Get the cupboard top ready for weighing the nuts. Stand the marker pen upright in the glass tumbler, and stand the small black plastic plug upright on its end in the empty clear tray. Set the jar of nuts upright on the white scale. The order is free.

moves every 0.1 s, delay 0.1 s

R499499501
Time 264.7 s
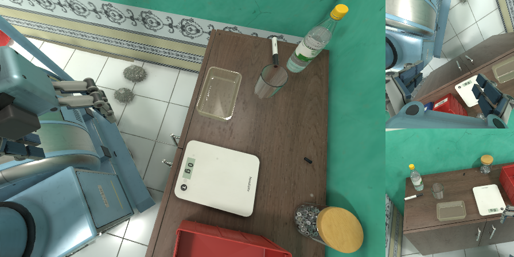C572 R444574274500600501586500550120

R504501504500501500500
R512503509501502499490
R525505518501503499500
R538507527502505498488
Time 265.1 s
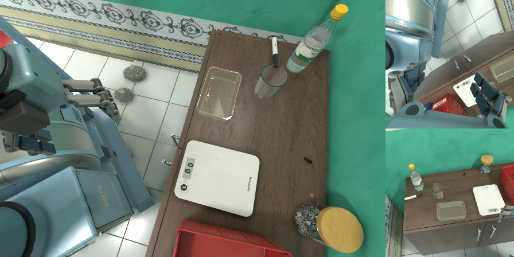C572 R448575277501600502587499549110

R548508534503506497500
R552509536503507497490
R553511537503507497500
R553512537504507497490
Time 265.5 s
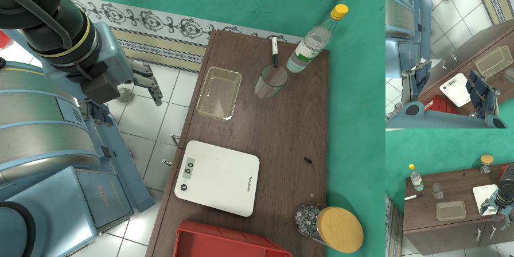C572 R469579291504600505592494540093

R552513537504507497500
R552513537504507497491
R552514536504507497500
R553514536504507497491
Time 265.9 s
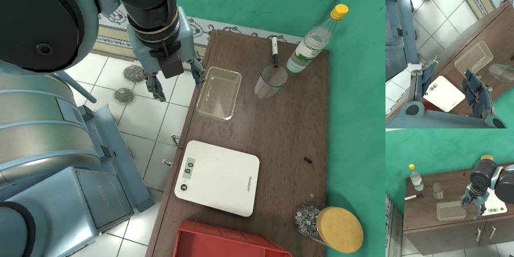C572 R492585306508599509595489530076

R553514537504507497500
R552514537504508497491
R552513536504508497500
R553513536504507497490
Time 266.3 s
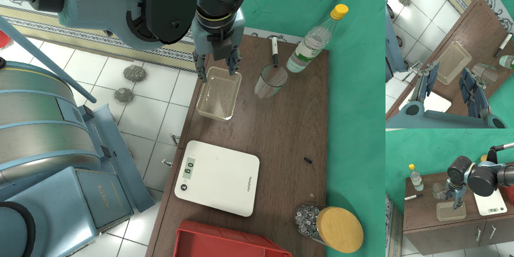C572 R515591322513598513597485518059

R553514536505507497500
R552515536505507497491
R552515536504507497500
R552516537504507497491
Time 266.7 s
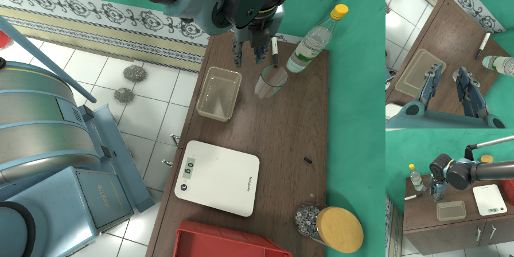C572 R538598337517597518598481507042

R551517536505507497500
R551518535505507498494
R545518532505506498500
R536520526504505498500
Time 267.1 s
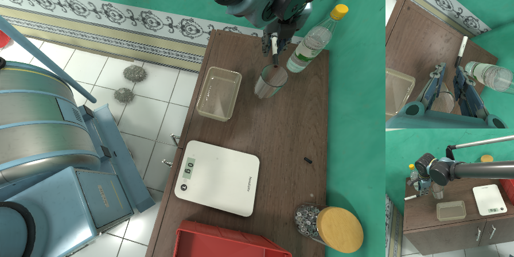C572 R560606352521595521598479495028

R524517518503504498500
R511513509
R503506504
hold
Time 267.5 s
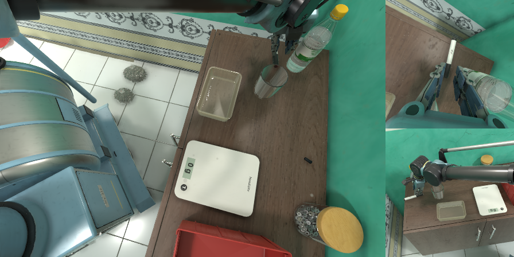C572 R569613358524594523597478490028

hold
hold
hold
hold
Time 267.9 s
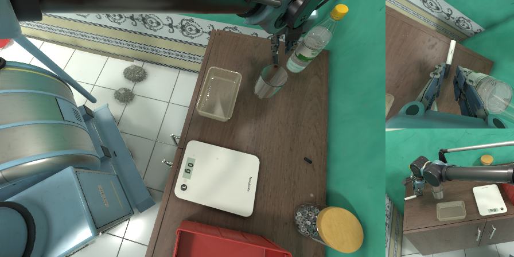C572 R569613358524594524597478490028

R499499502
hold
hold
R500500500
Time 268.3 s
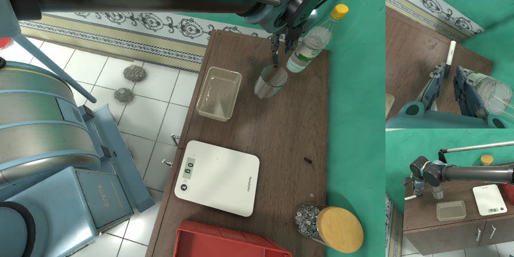C572 R569613358524594524597478490028

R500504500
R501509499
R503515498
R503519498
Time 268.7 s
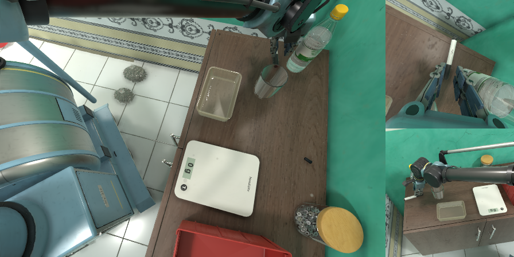C572 R570616358524594524597478490028

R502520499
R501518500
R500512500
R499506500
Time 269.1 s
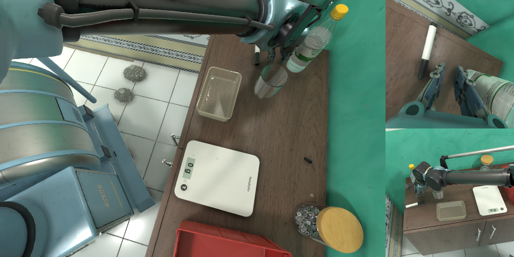C572 R571624357524594524597478490028

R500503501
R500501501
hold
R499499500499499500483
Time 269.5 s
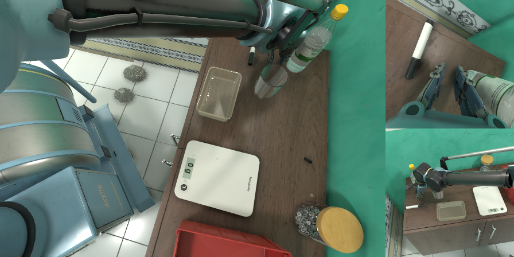C572 R570625357524594524597478490028

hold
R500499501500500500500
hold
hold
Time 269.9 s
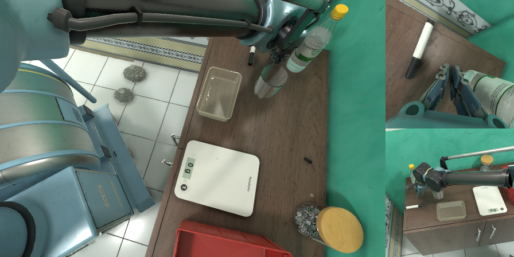C572 R571625357524594523597478491011

hold
R499496501500500500508
R498491501500501500522
R490485502501502503500
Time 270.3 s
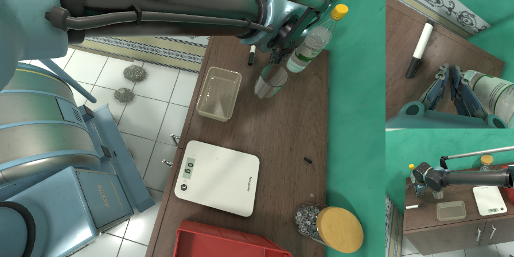C572 R570624357524594524597478490018

R479482503501504506512
R465484504502508510500
R457491506502510513500
R463501504502508512500
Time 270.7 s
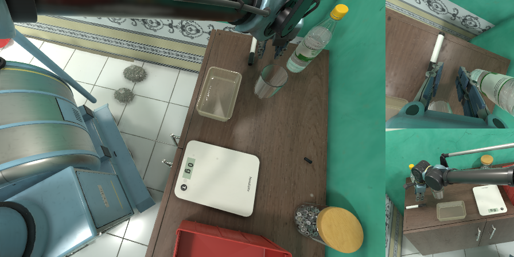C572 R559617358515596524598489481040

R474510503501506509495
R487517502
R496519501
R500515500
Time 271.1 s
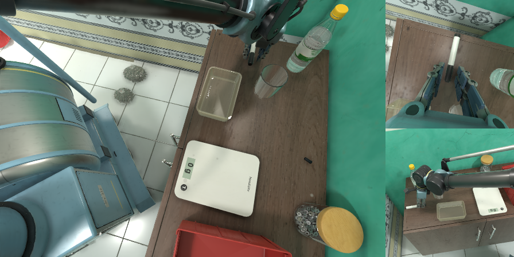C572 R550622360508597525597499474035

R500508500
R500503501
hold
R499500501500500500476
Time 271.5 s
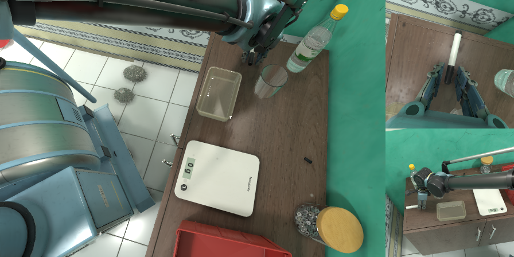C572 R550626360507597525597499474035

hold
hold
hold
hold
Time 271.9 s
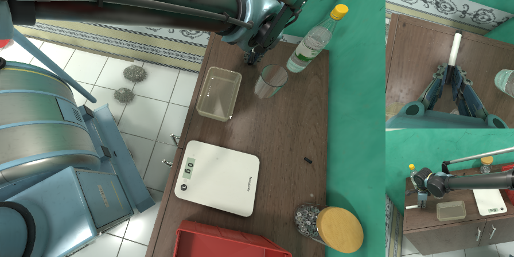C572 R550626360507597525597499474019

hold
R500494500
R500488500
R499478498497498499500
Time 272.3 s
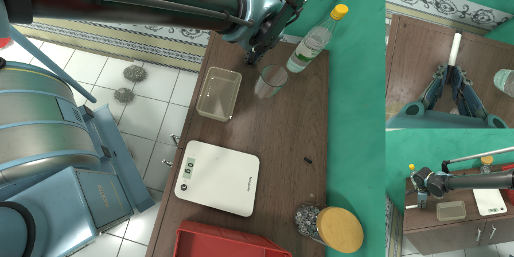C572 R550624359507597525597499474019

R499470495492495497500
R497464488483489494500
R497461482475484491500
R498458478469482490500
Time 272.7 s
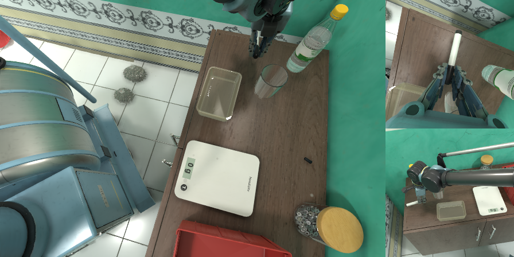C572 R549611355511599508599490487019

R500456476466482489500
R504454475464482490500
R506452474463484491500
R507454474462487492500
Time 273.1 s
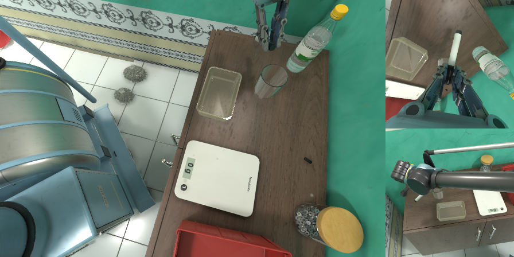C572 R551592344528590466595478523019

R508458476461489492500
R507469481460492493500
R506481485461494493500
R504492490466497493500
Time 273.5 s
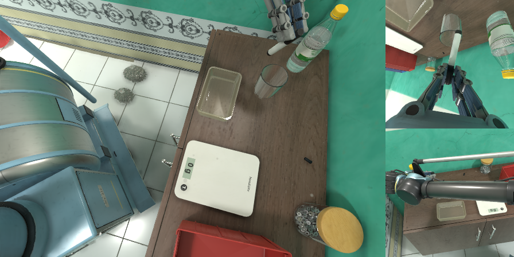C572 R554576334544556430588489547019

R503500494473500495500
R501505498483501497500
R500507499491500498500
hold
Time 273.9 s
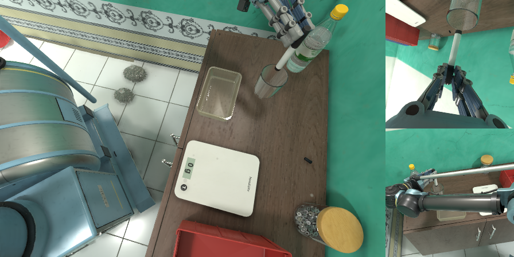C572 R555576332548527417587500550019

hold
hold
R499504501
R499510501
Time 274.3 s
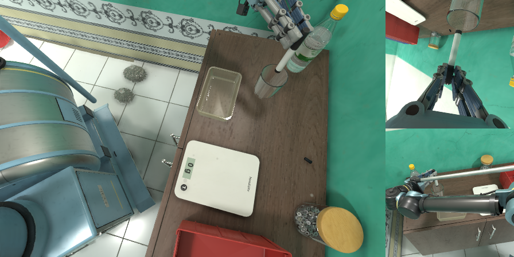C572 R555577332548526416586500550019

R499519501
R500527501
R500532502501501500500
R499533501
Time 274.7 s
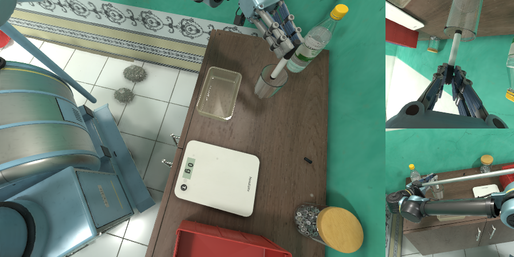C572 R555587332549526416586500550019

R499530501
R500525501
R500517501500500501500
R499508501
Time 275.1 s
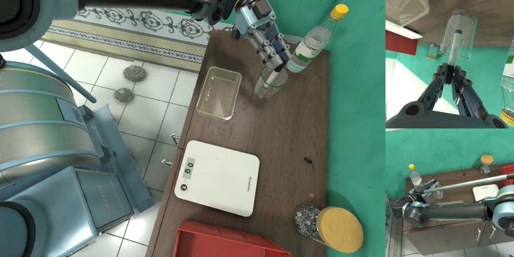C572 R555599332548526416587500550019

R499503501
hold
hold
hold
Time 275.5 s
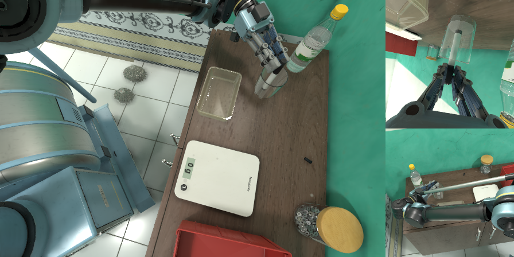C572 R555600332548527416587500550019

R500500501
R500501501
R500502500
R499502500
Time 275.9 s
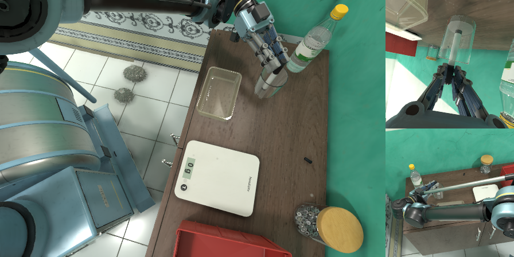C572 R555601332548527416587500550019

R499502501
R499502501
R500502501
R500502501
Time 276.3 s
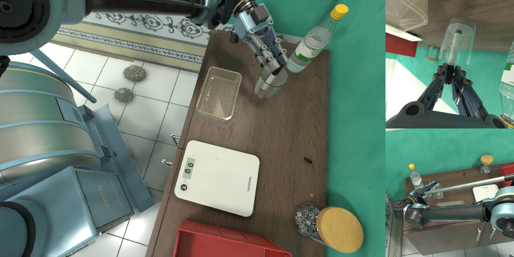C572 R555602332548527416587500550019

hold
R500501500
R500499500
hold
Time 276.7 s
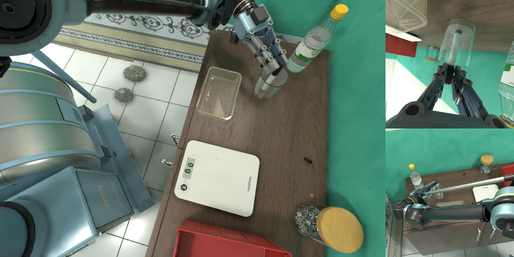C572 R555602332548527416587500550019

hold
R499500501
hold
hold
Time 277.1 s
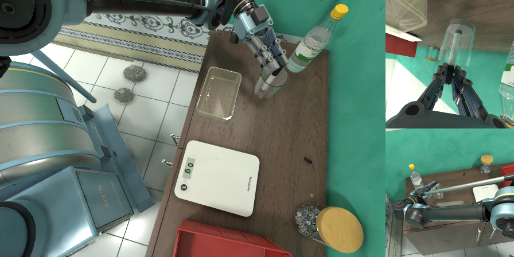C572 R555602332548527416587500550019

R500499501500500500515
hold
hold
hold
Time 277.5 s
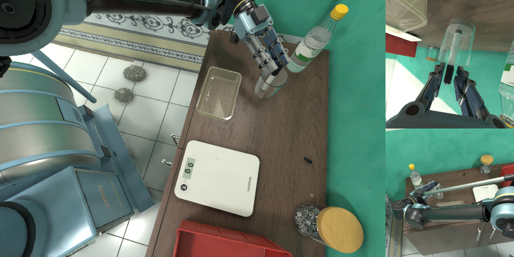C572 R555602332548527416587500550034

hold
hold
hold
R498498503
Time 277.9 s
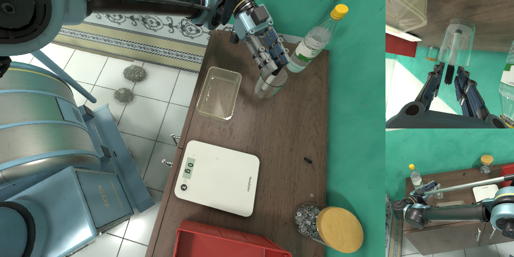C572 R555602332548527416587500550034

R496495506
R493489512
R489483515
R483481511501500504500
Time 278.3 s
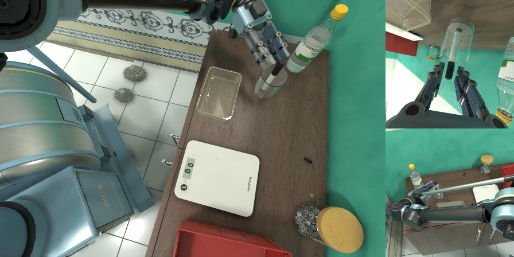C572 R553599335548527416587500550034

R478483501504500509500
R474492483508500516500
R475502466511500523500
R488509453514500525500
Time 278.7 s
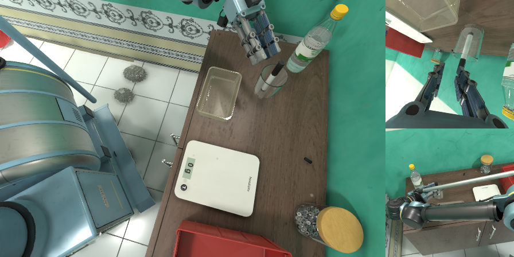C572 R543594332542541419586512550034

R503513448516499525495
R515515444519498524500
R521515444520498521500
R526514446522497518500
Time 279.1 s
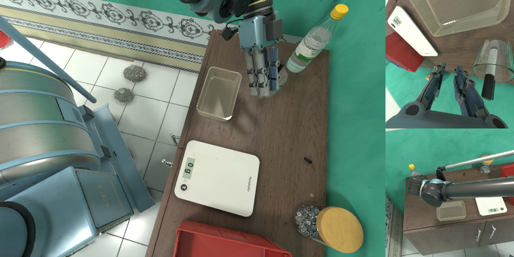C572 R545600309523572434577528558029

R529513449523497516495
R535513452524497514500
R541513457524496511500
R545513460525496508500
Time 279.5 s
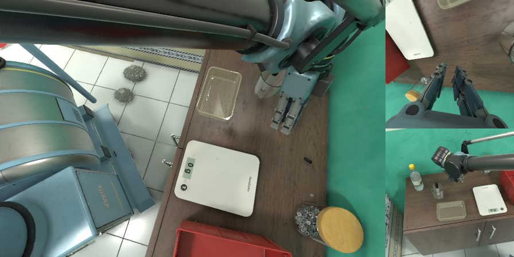C572 R559607288506593464568523570024

R544513463524497505500
R536515470520498502500
R525517480514499500500
R513515490507499500500
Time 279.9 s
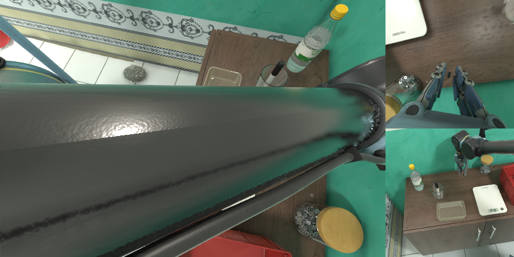C572 R576613273500600496564503577024

R505511497
R501506501500500499500
R500502501
hold
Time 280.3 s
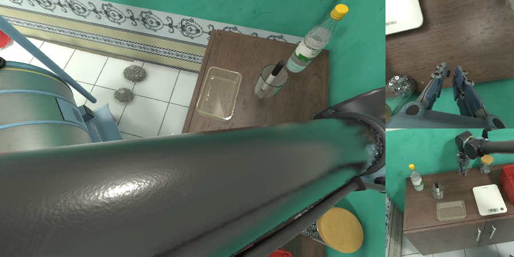C572 R578617271500600500563500577024

hold
hold
R499505501
R499511501500499500500
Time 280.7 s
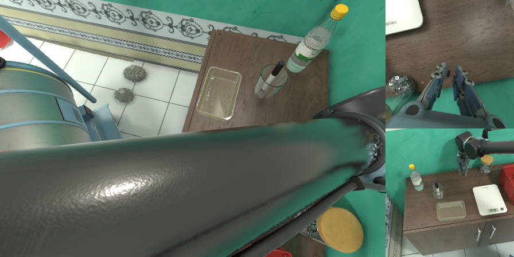C572 R578617272500600500563500577024

R499517502500498501500
R499519502500498501500
R499515502
R499509501
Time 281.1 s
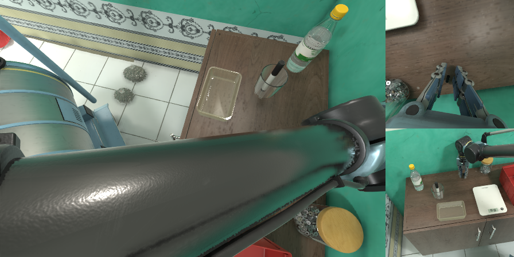C572 R578625272500600500561500579024

hold
hold
hold
R499500501
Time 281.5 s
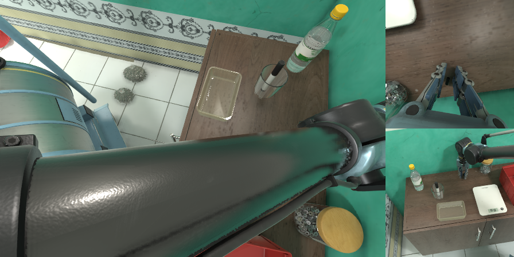C572 R578627272499600500562500579024

R499501501
R500502501
hold
R500501500
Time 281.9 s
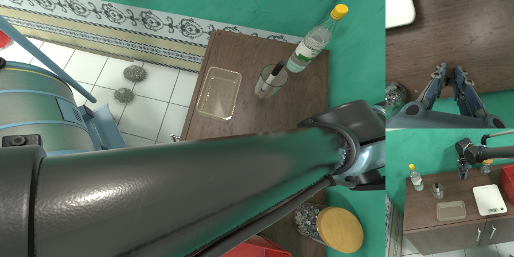C572 R578627272499600500562500579024

R499501500
R499502501
R500499501
hold
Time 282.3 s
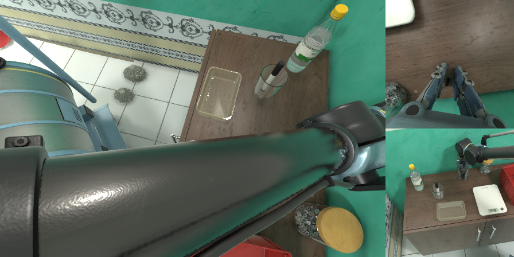C572 R578628272500600500562500579024

hold
hold
hold
hold
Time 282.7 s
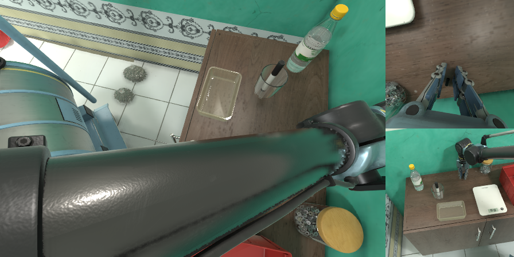C572 R578628272499600500562500579024

R499499500500500500483
R499500500
hold
hold
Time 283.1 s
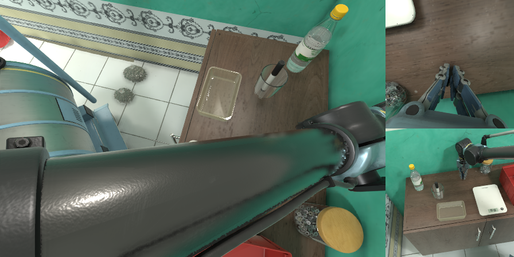C572 R578628272499600500562500579009

hold
hold
R499494502500499499500
R497488504498496499500
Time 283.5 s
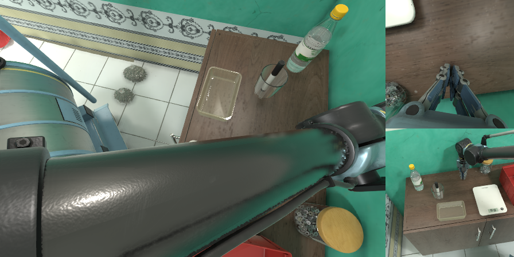C572 R578628272500600500561500579009

R491480509495488498500
R485475516491479496500
R478471522487470494500
R474472528483463494500
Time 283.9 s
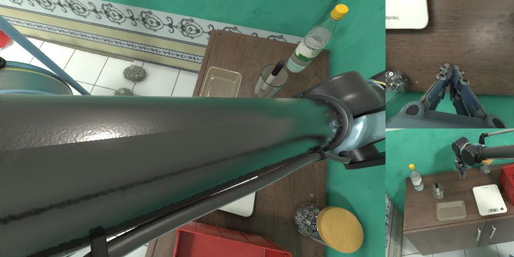C572 R573619277505599491542506591009

R472472530480460494500
R472473531479460495500
R472475531478460497500
R472478532477461498500
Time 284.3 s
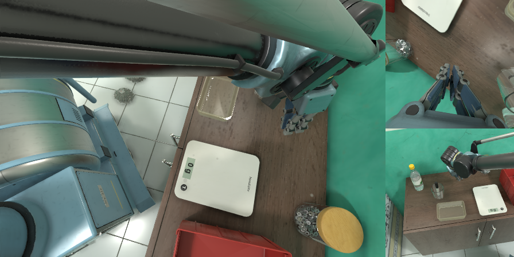C572 R561607289525593471486533593009

R473484536475462498500
R474491539474463498500
R474495541472464499500
R474498541471465499500
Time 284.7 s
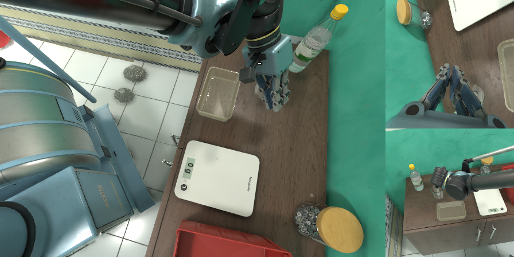C572 R550601305548578459443563553009

R474499543470466499500
R474499543468468499500
R474499543467469499500
R475501542466471499500
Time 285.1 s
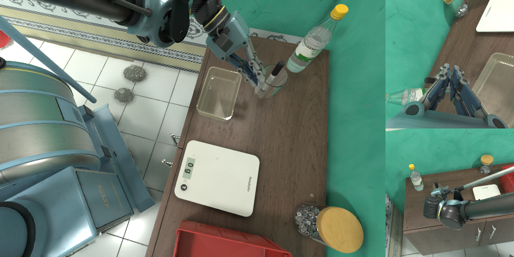C572 R539600323570557458433573487009

R478504541465473498500
R481510541464474497500
R485519539462476495500
R490526538462478494500
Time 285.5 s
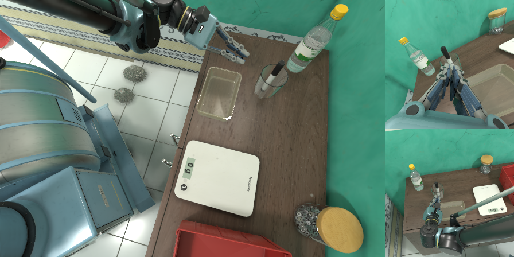C572 R529603341588533466453551428009

R493530535463481494500
R494530531467484494500
R495528523476489494500
R497524514485494496500
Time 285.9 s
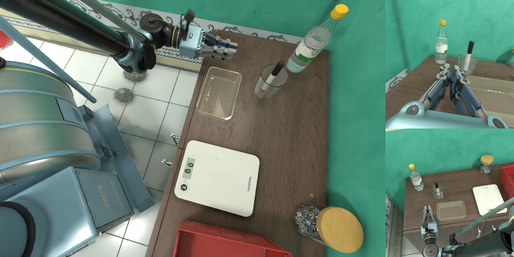C572 R526616355598509480480509402009

R499516507492497499500
R500509503498499500500
R499505501
hold
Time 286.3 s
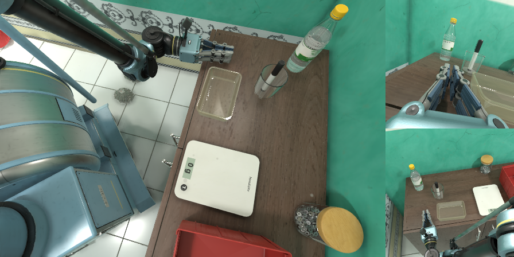C572 R526622358599505483484499401009

hold
R500499500
hold
hold
R500500501
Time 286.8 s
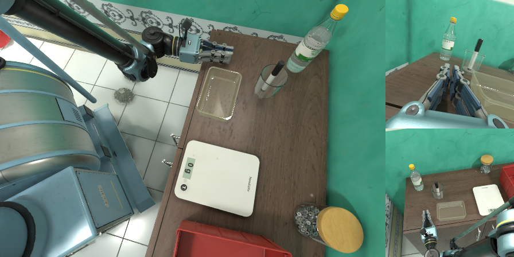C572 R526623357598505483483500401009

R500501501
R500502500
R499503500
hold
R500500501
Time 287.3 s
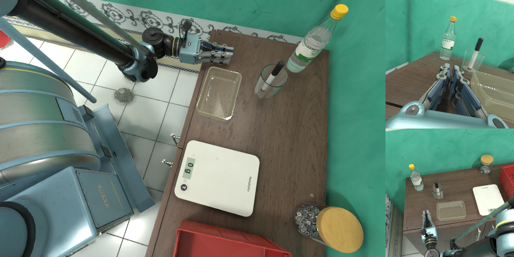C572 R526623357599505483483500401009

hold
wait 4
R499500501500500500515
hold
hold
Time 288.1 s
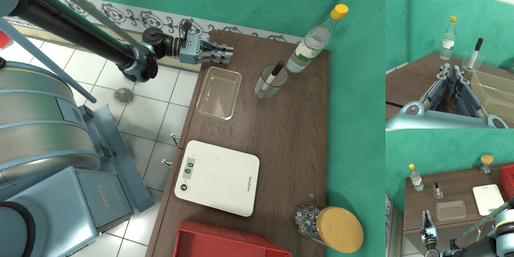C572 R526623357598505483483500401011

hold
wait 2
R499495501
R498490501500500501500
R497486501499502507500
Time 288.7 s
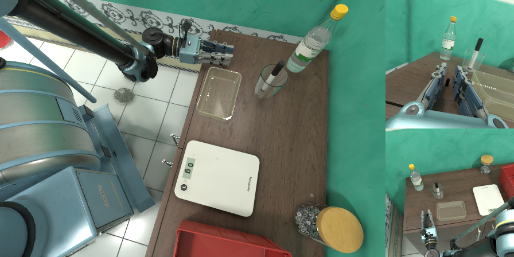C572 R526623357598505483483500401024

R497484500499505514500
R498486500500508524500
R499491499500509533500
R499493499501507538500
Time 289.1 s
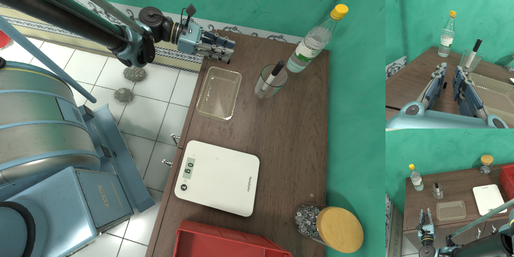C572 R525617357594526477477495403024

R499494500502504541500
R501495499504500542500
R502497499507497542500
R503500499511494541500
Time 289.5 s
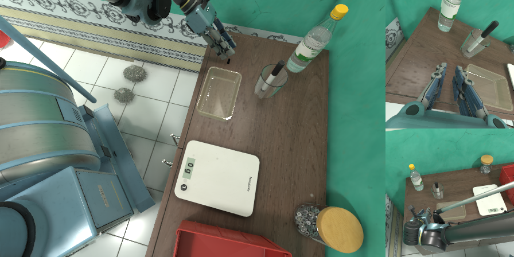C572 R525615357561574472477483404024

R503503500513492539500
R503506500514492532500
R503509500513493524500
R502509500509495514500
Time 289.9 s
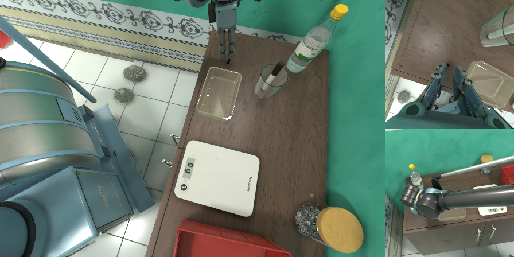C572 R525616357513599491495492400024

R501508500504498507500
hold
hold
hold
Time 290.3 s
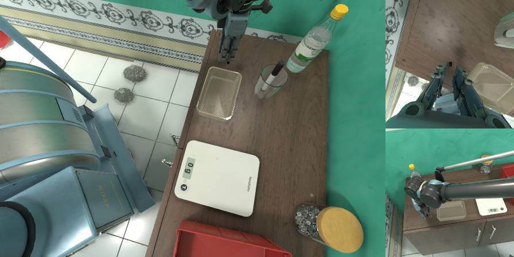C572 R526619357499600499500499400024

hold
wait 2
R500501500
hold
R500500501
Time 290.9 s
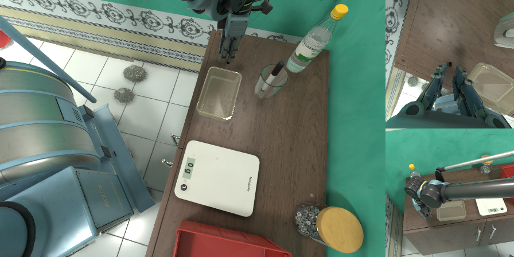C572 R526619357499600499500499400024

hold
hold
R500503500
R500508501501499499500
R500512501
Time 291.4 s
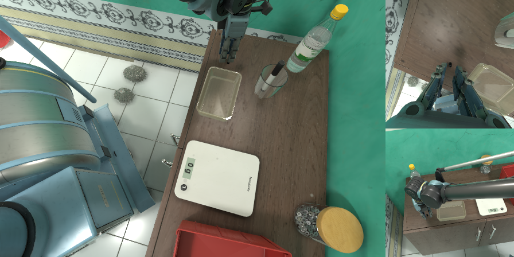C572 R526620357499600500500500400024

R499514501
R499511501
R499507501
hold
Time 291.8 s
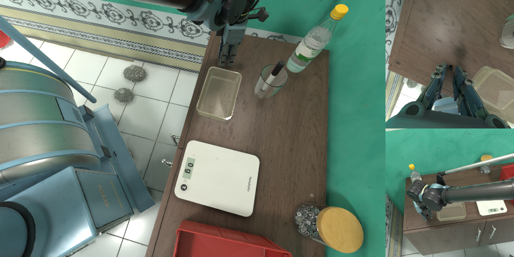C572 R526625357500600500501500400024

hold
R500500500500500500483
hold
hold
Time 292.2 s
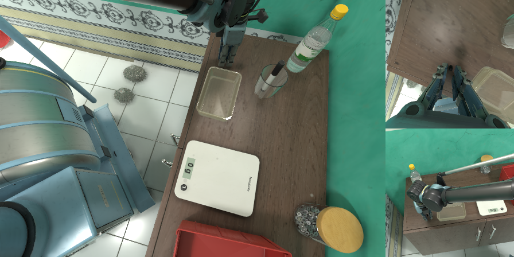C572 R526626357500600500501500400011

hold
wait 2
R499493500
R499486498
R496476489
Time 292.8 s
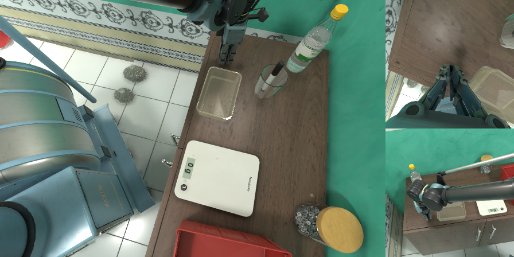C572 R526624356500600500501500400009

R494468479
R489467465
R486473454499501500500
R484485446
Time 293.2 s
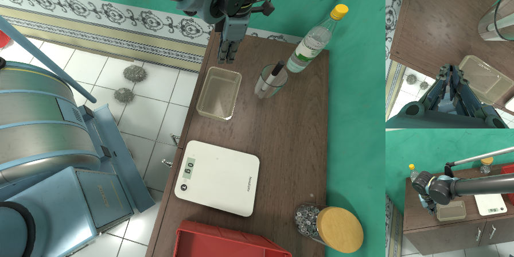C572 R522611345500600501501501400009

R484497447
R488512457
R491523471
R496528485
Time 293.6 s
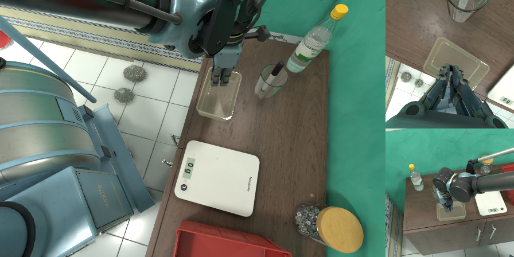C572 R516613324500600501500501400009

R498527496
R500520501
R500512501
hold
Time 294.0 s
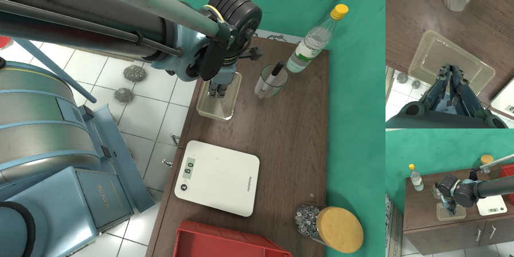C572 R516623322500600500500500400009

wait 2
R500500501
hold
R500501501
R499502501
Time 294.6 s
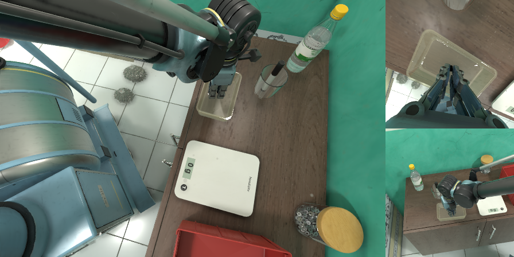C572 R516624322500600500500500400009

R499502501
R500502500
R500502500
R500502501
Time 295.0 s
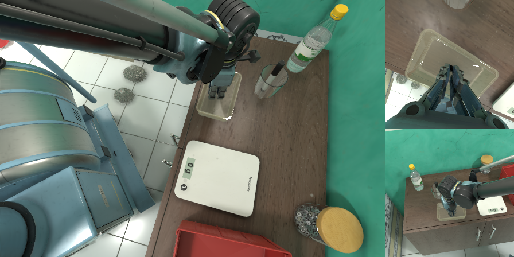C572 R516625322500600500500500400009

R500502501
R500500501
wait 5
R499500500500500500515
hold
hold
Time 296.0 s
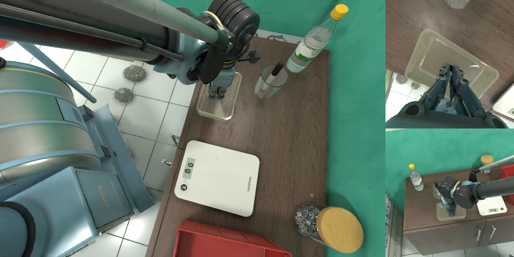C572 R516625322500600500500500400009

R500499501
hold
hold
hold
R499495501
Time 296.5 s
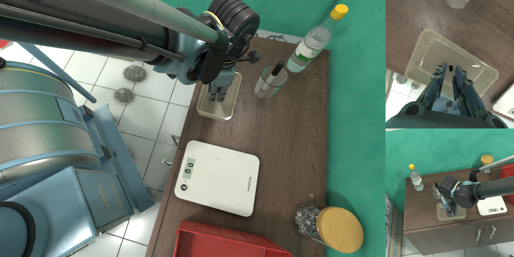C572 R516625322500600500500500400024

R500489500
R502479497500501499500
R504472492500501498511
R510472479500503496500
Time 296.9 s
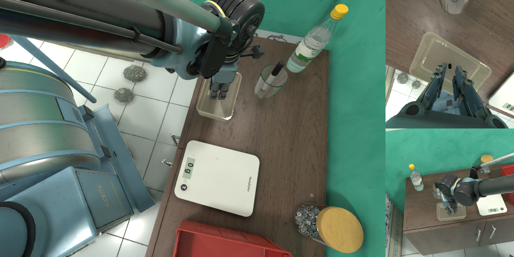C572 R517617320501600500499500400024

R518477465500505493524
R525482454500506491500
R527486449500507489514
R528489446499507489500
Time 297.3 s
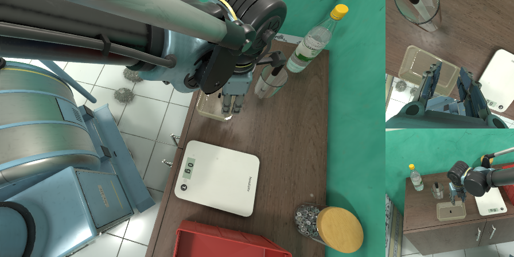C572 R525609304511599500492501400051

R528489445498507488514
R529488445498507488500
R528487446498506489514
R529488446497506489500
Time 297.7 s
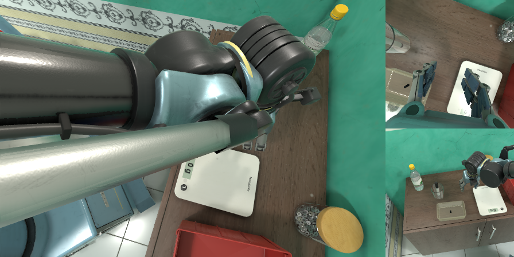C572 R538604280527596497481502402075

R529488445496506488515
R528488445496506488500
R528487446496506489515
R528487446496505489500
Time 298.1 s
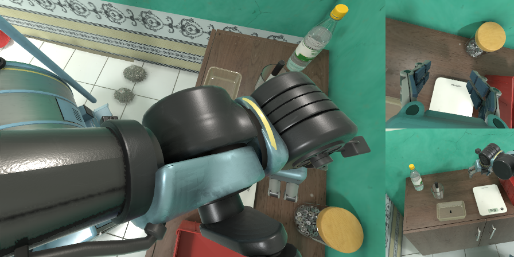C572 R550599257541590490473501404099

R528489447496505490511
R525494455496505491500
R522499465496503493500
R515503479497502496500
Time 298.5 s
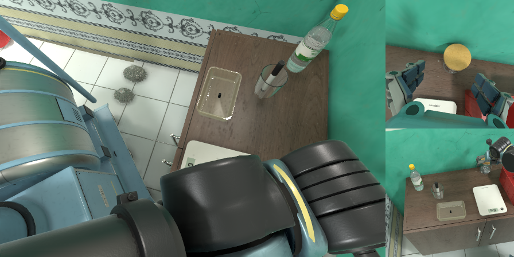C572 R561596235552584483467501406116

R509505491
hold
R500500500499500499500
hold
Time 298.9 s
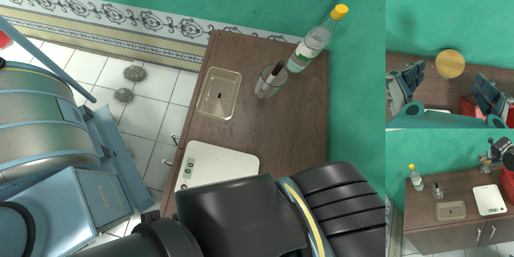C572 R565597231553582480466500406116

R500500501
hold
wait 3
R499498501
hold
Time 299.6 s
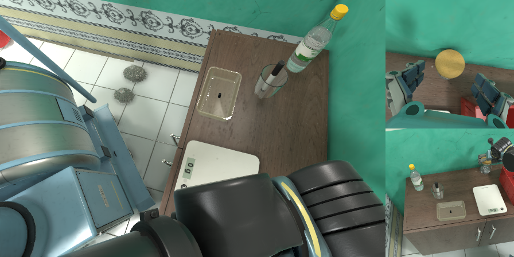C572 R565598231554582480466500406116

hold
R500499501
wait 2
R502504501
R506509500
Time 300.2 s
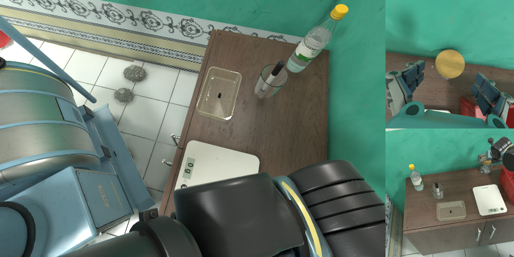C572 R565597231554582480466500406116

R512517498
R516524497501500500492
R517527496
R516524495
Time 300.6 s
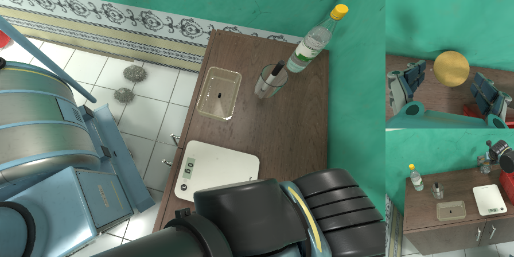C572 R571606230554582481466500406109

R511516496
R506509498
R502503500
hold
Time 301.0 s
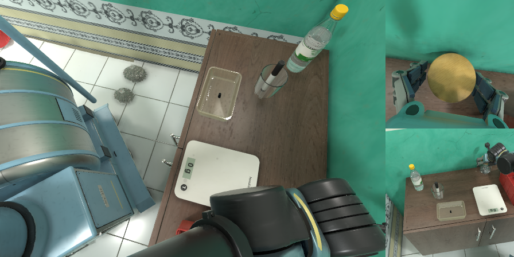C572 R575613228554582481466501406108

R499499501
R499499501500500500460
R499499501500500500460
R500499501499500500460
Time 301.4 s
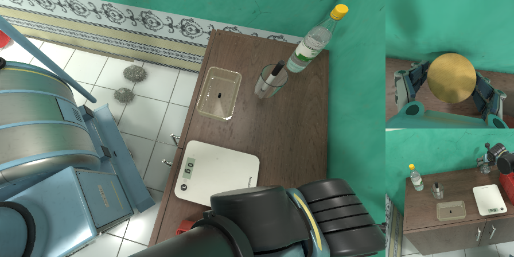C572 R575613228554582481466501406097

hold
R500500501500500500500
hold
hold
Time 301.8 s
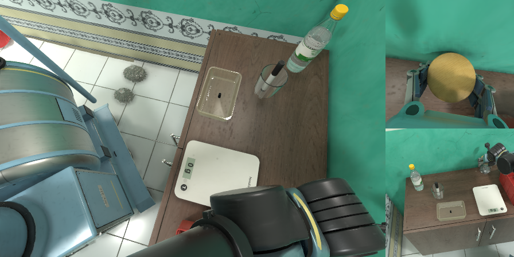C572 R575613228554582481466500406084

hold
R500495501
R500489502
R496481503
R489477506500499500500
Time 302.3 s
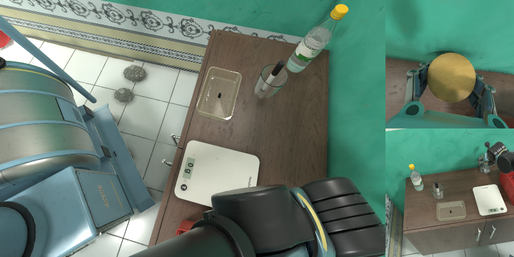C572 R575610229554582481466500406084

R475478513500498500500
R462484519500497499500
R452490524500496499500
R447493527500495500500
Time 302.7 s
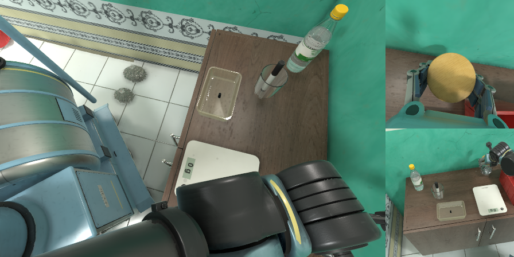C572 R563603235555582483469501405084

R445494528499495501500
R445494528500495501500
R445494528500495500500
R446495527500495500500
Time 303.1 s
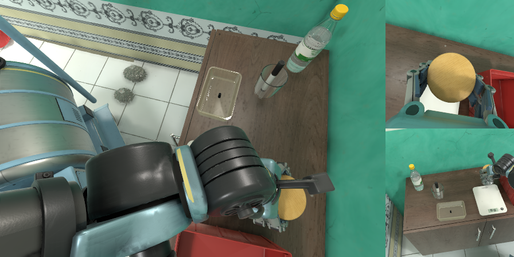C572 R539601246556582486476500403084

R453498524500495501500
R462502520500496501500
R476508513
R489512506
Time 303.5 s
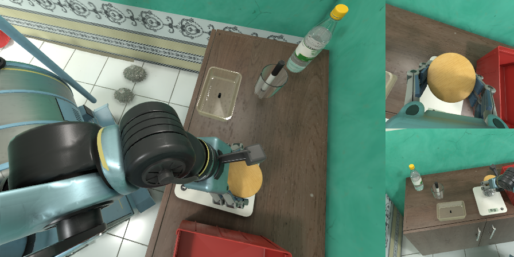C572 R521602255556582489482499402084

R497511502
R499507501
hold
hold
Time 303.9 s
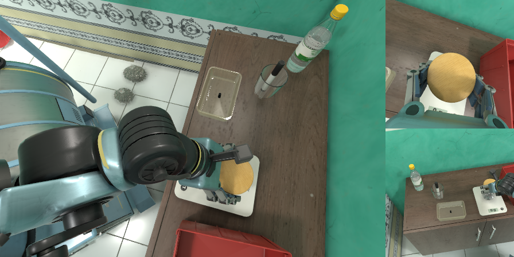C572 R520607256556582490482500402084

R499498501
R499498501
hold
R499499501
R499500501
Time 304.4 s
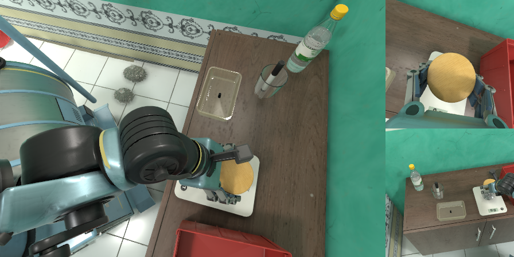C572 R519607256556582489482499402084

R499500501
R499500501
R499500501
R499500501
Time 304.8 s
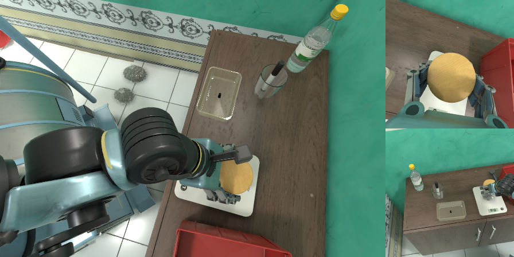C572 R520608256556582490482500402084

R499497501
hold
R499498501
hold
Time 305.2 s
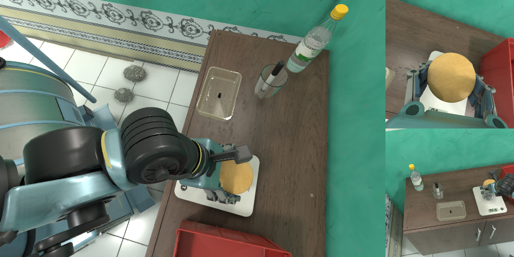C572 R520608256556582489482499402084

hold
hold
R499499501500500500524
hold
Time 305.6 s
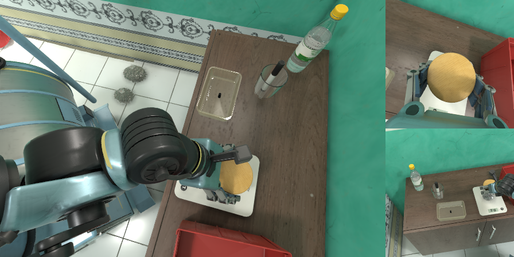C572 R519608256556582490482500402084

hold
hold
hold
hold
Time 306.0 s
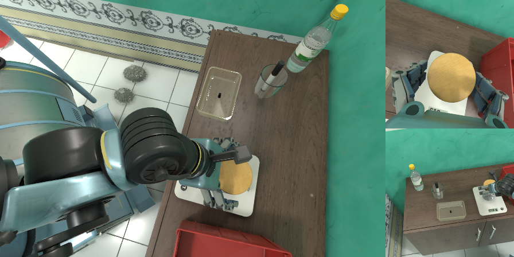C572 R519608256556582490482500402109

R496493502
R491485502
R484474503
R479465505
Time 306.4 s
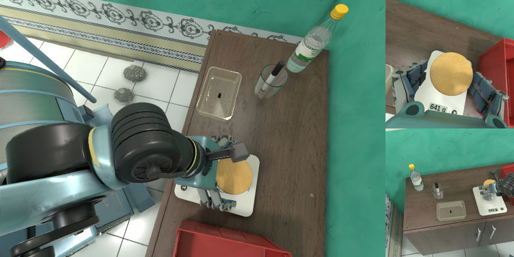C572 R517604256556582490482500402109

R477458506
R478455505500499499512
R481455505
R483459505
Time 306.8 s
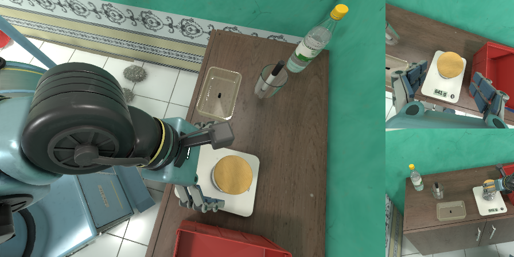C572 R507586258556582490483500401114

R488469504500500500500
R493480503
R497490502
hold
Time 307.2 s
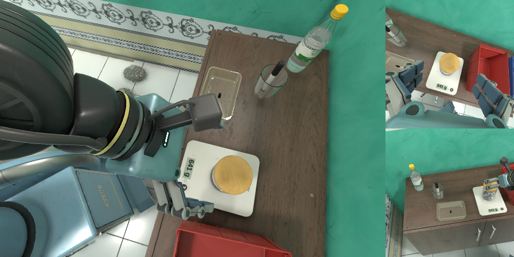C572 R503574259556582490483500401120

hold
hold
hold
hold
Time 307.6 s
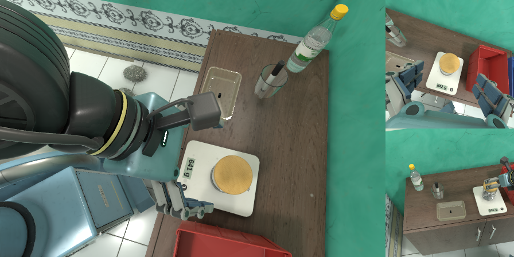C572 R503574259556582490483500401120

hold
hold
hold
hold
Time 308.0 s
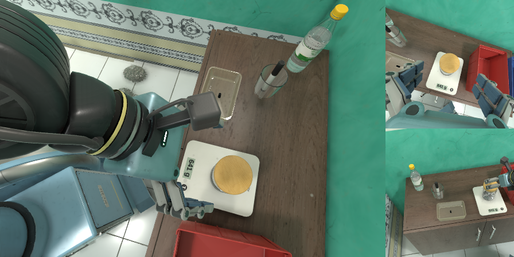C572 R503574259556582490483500401120

done
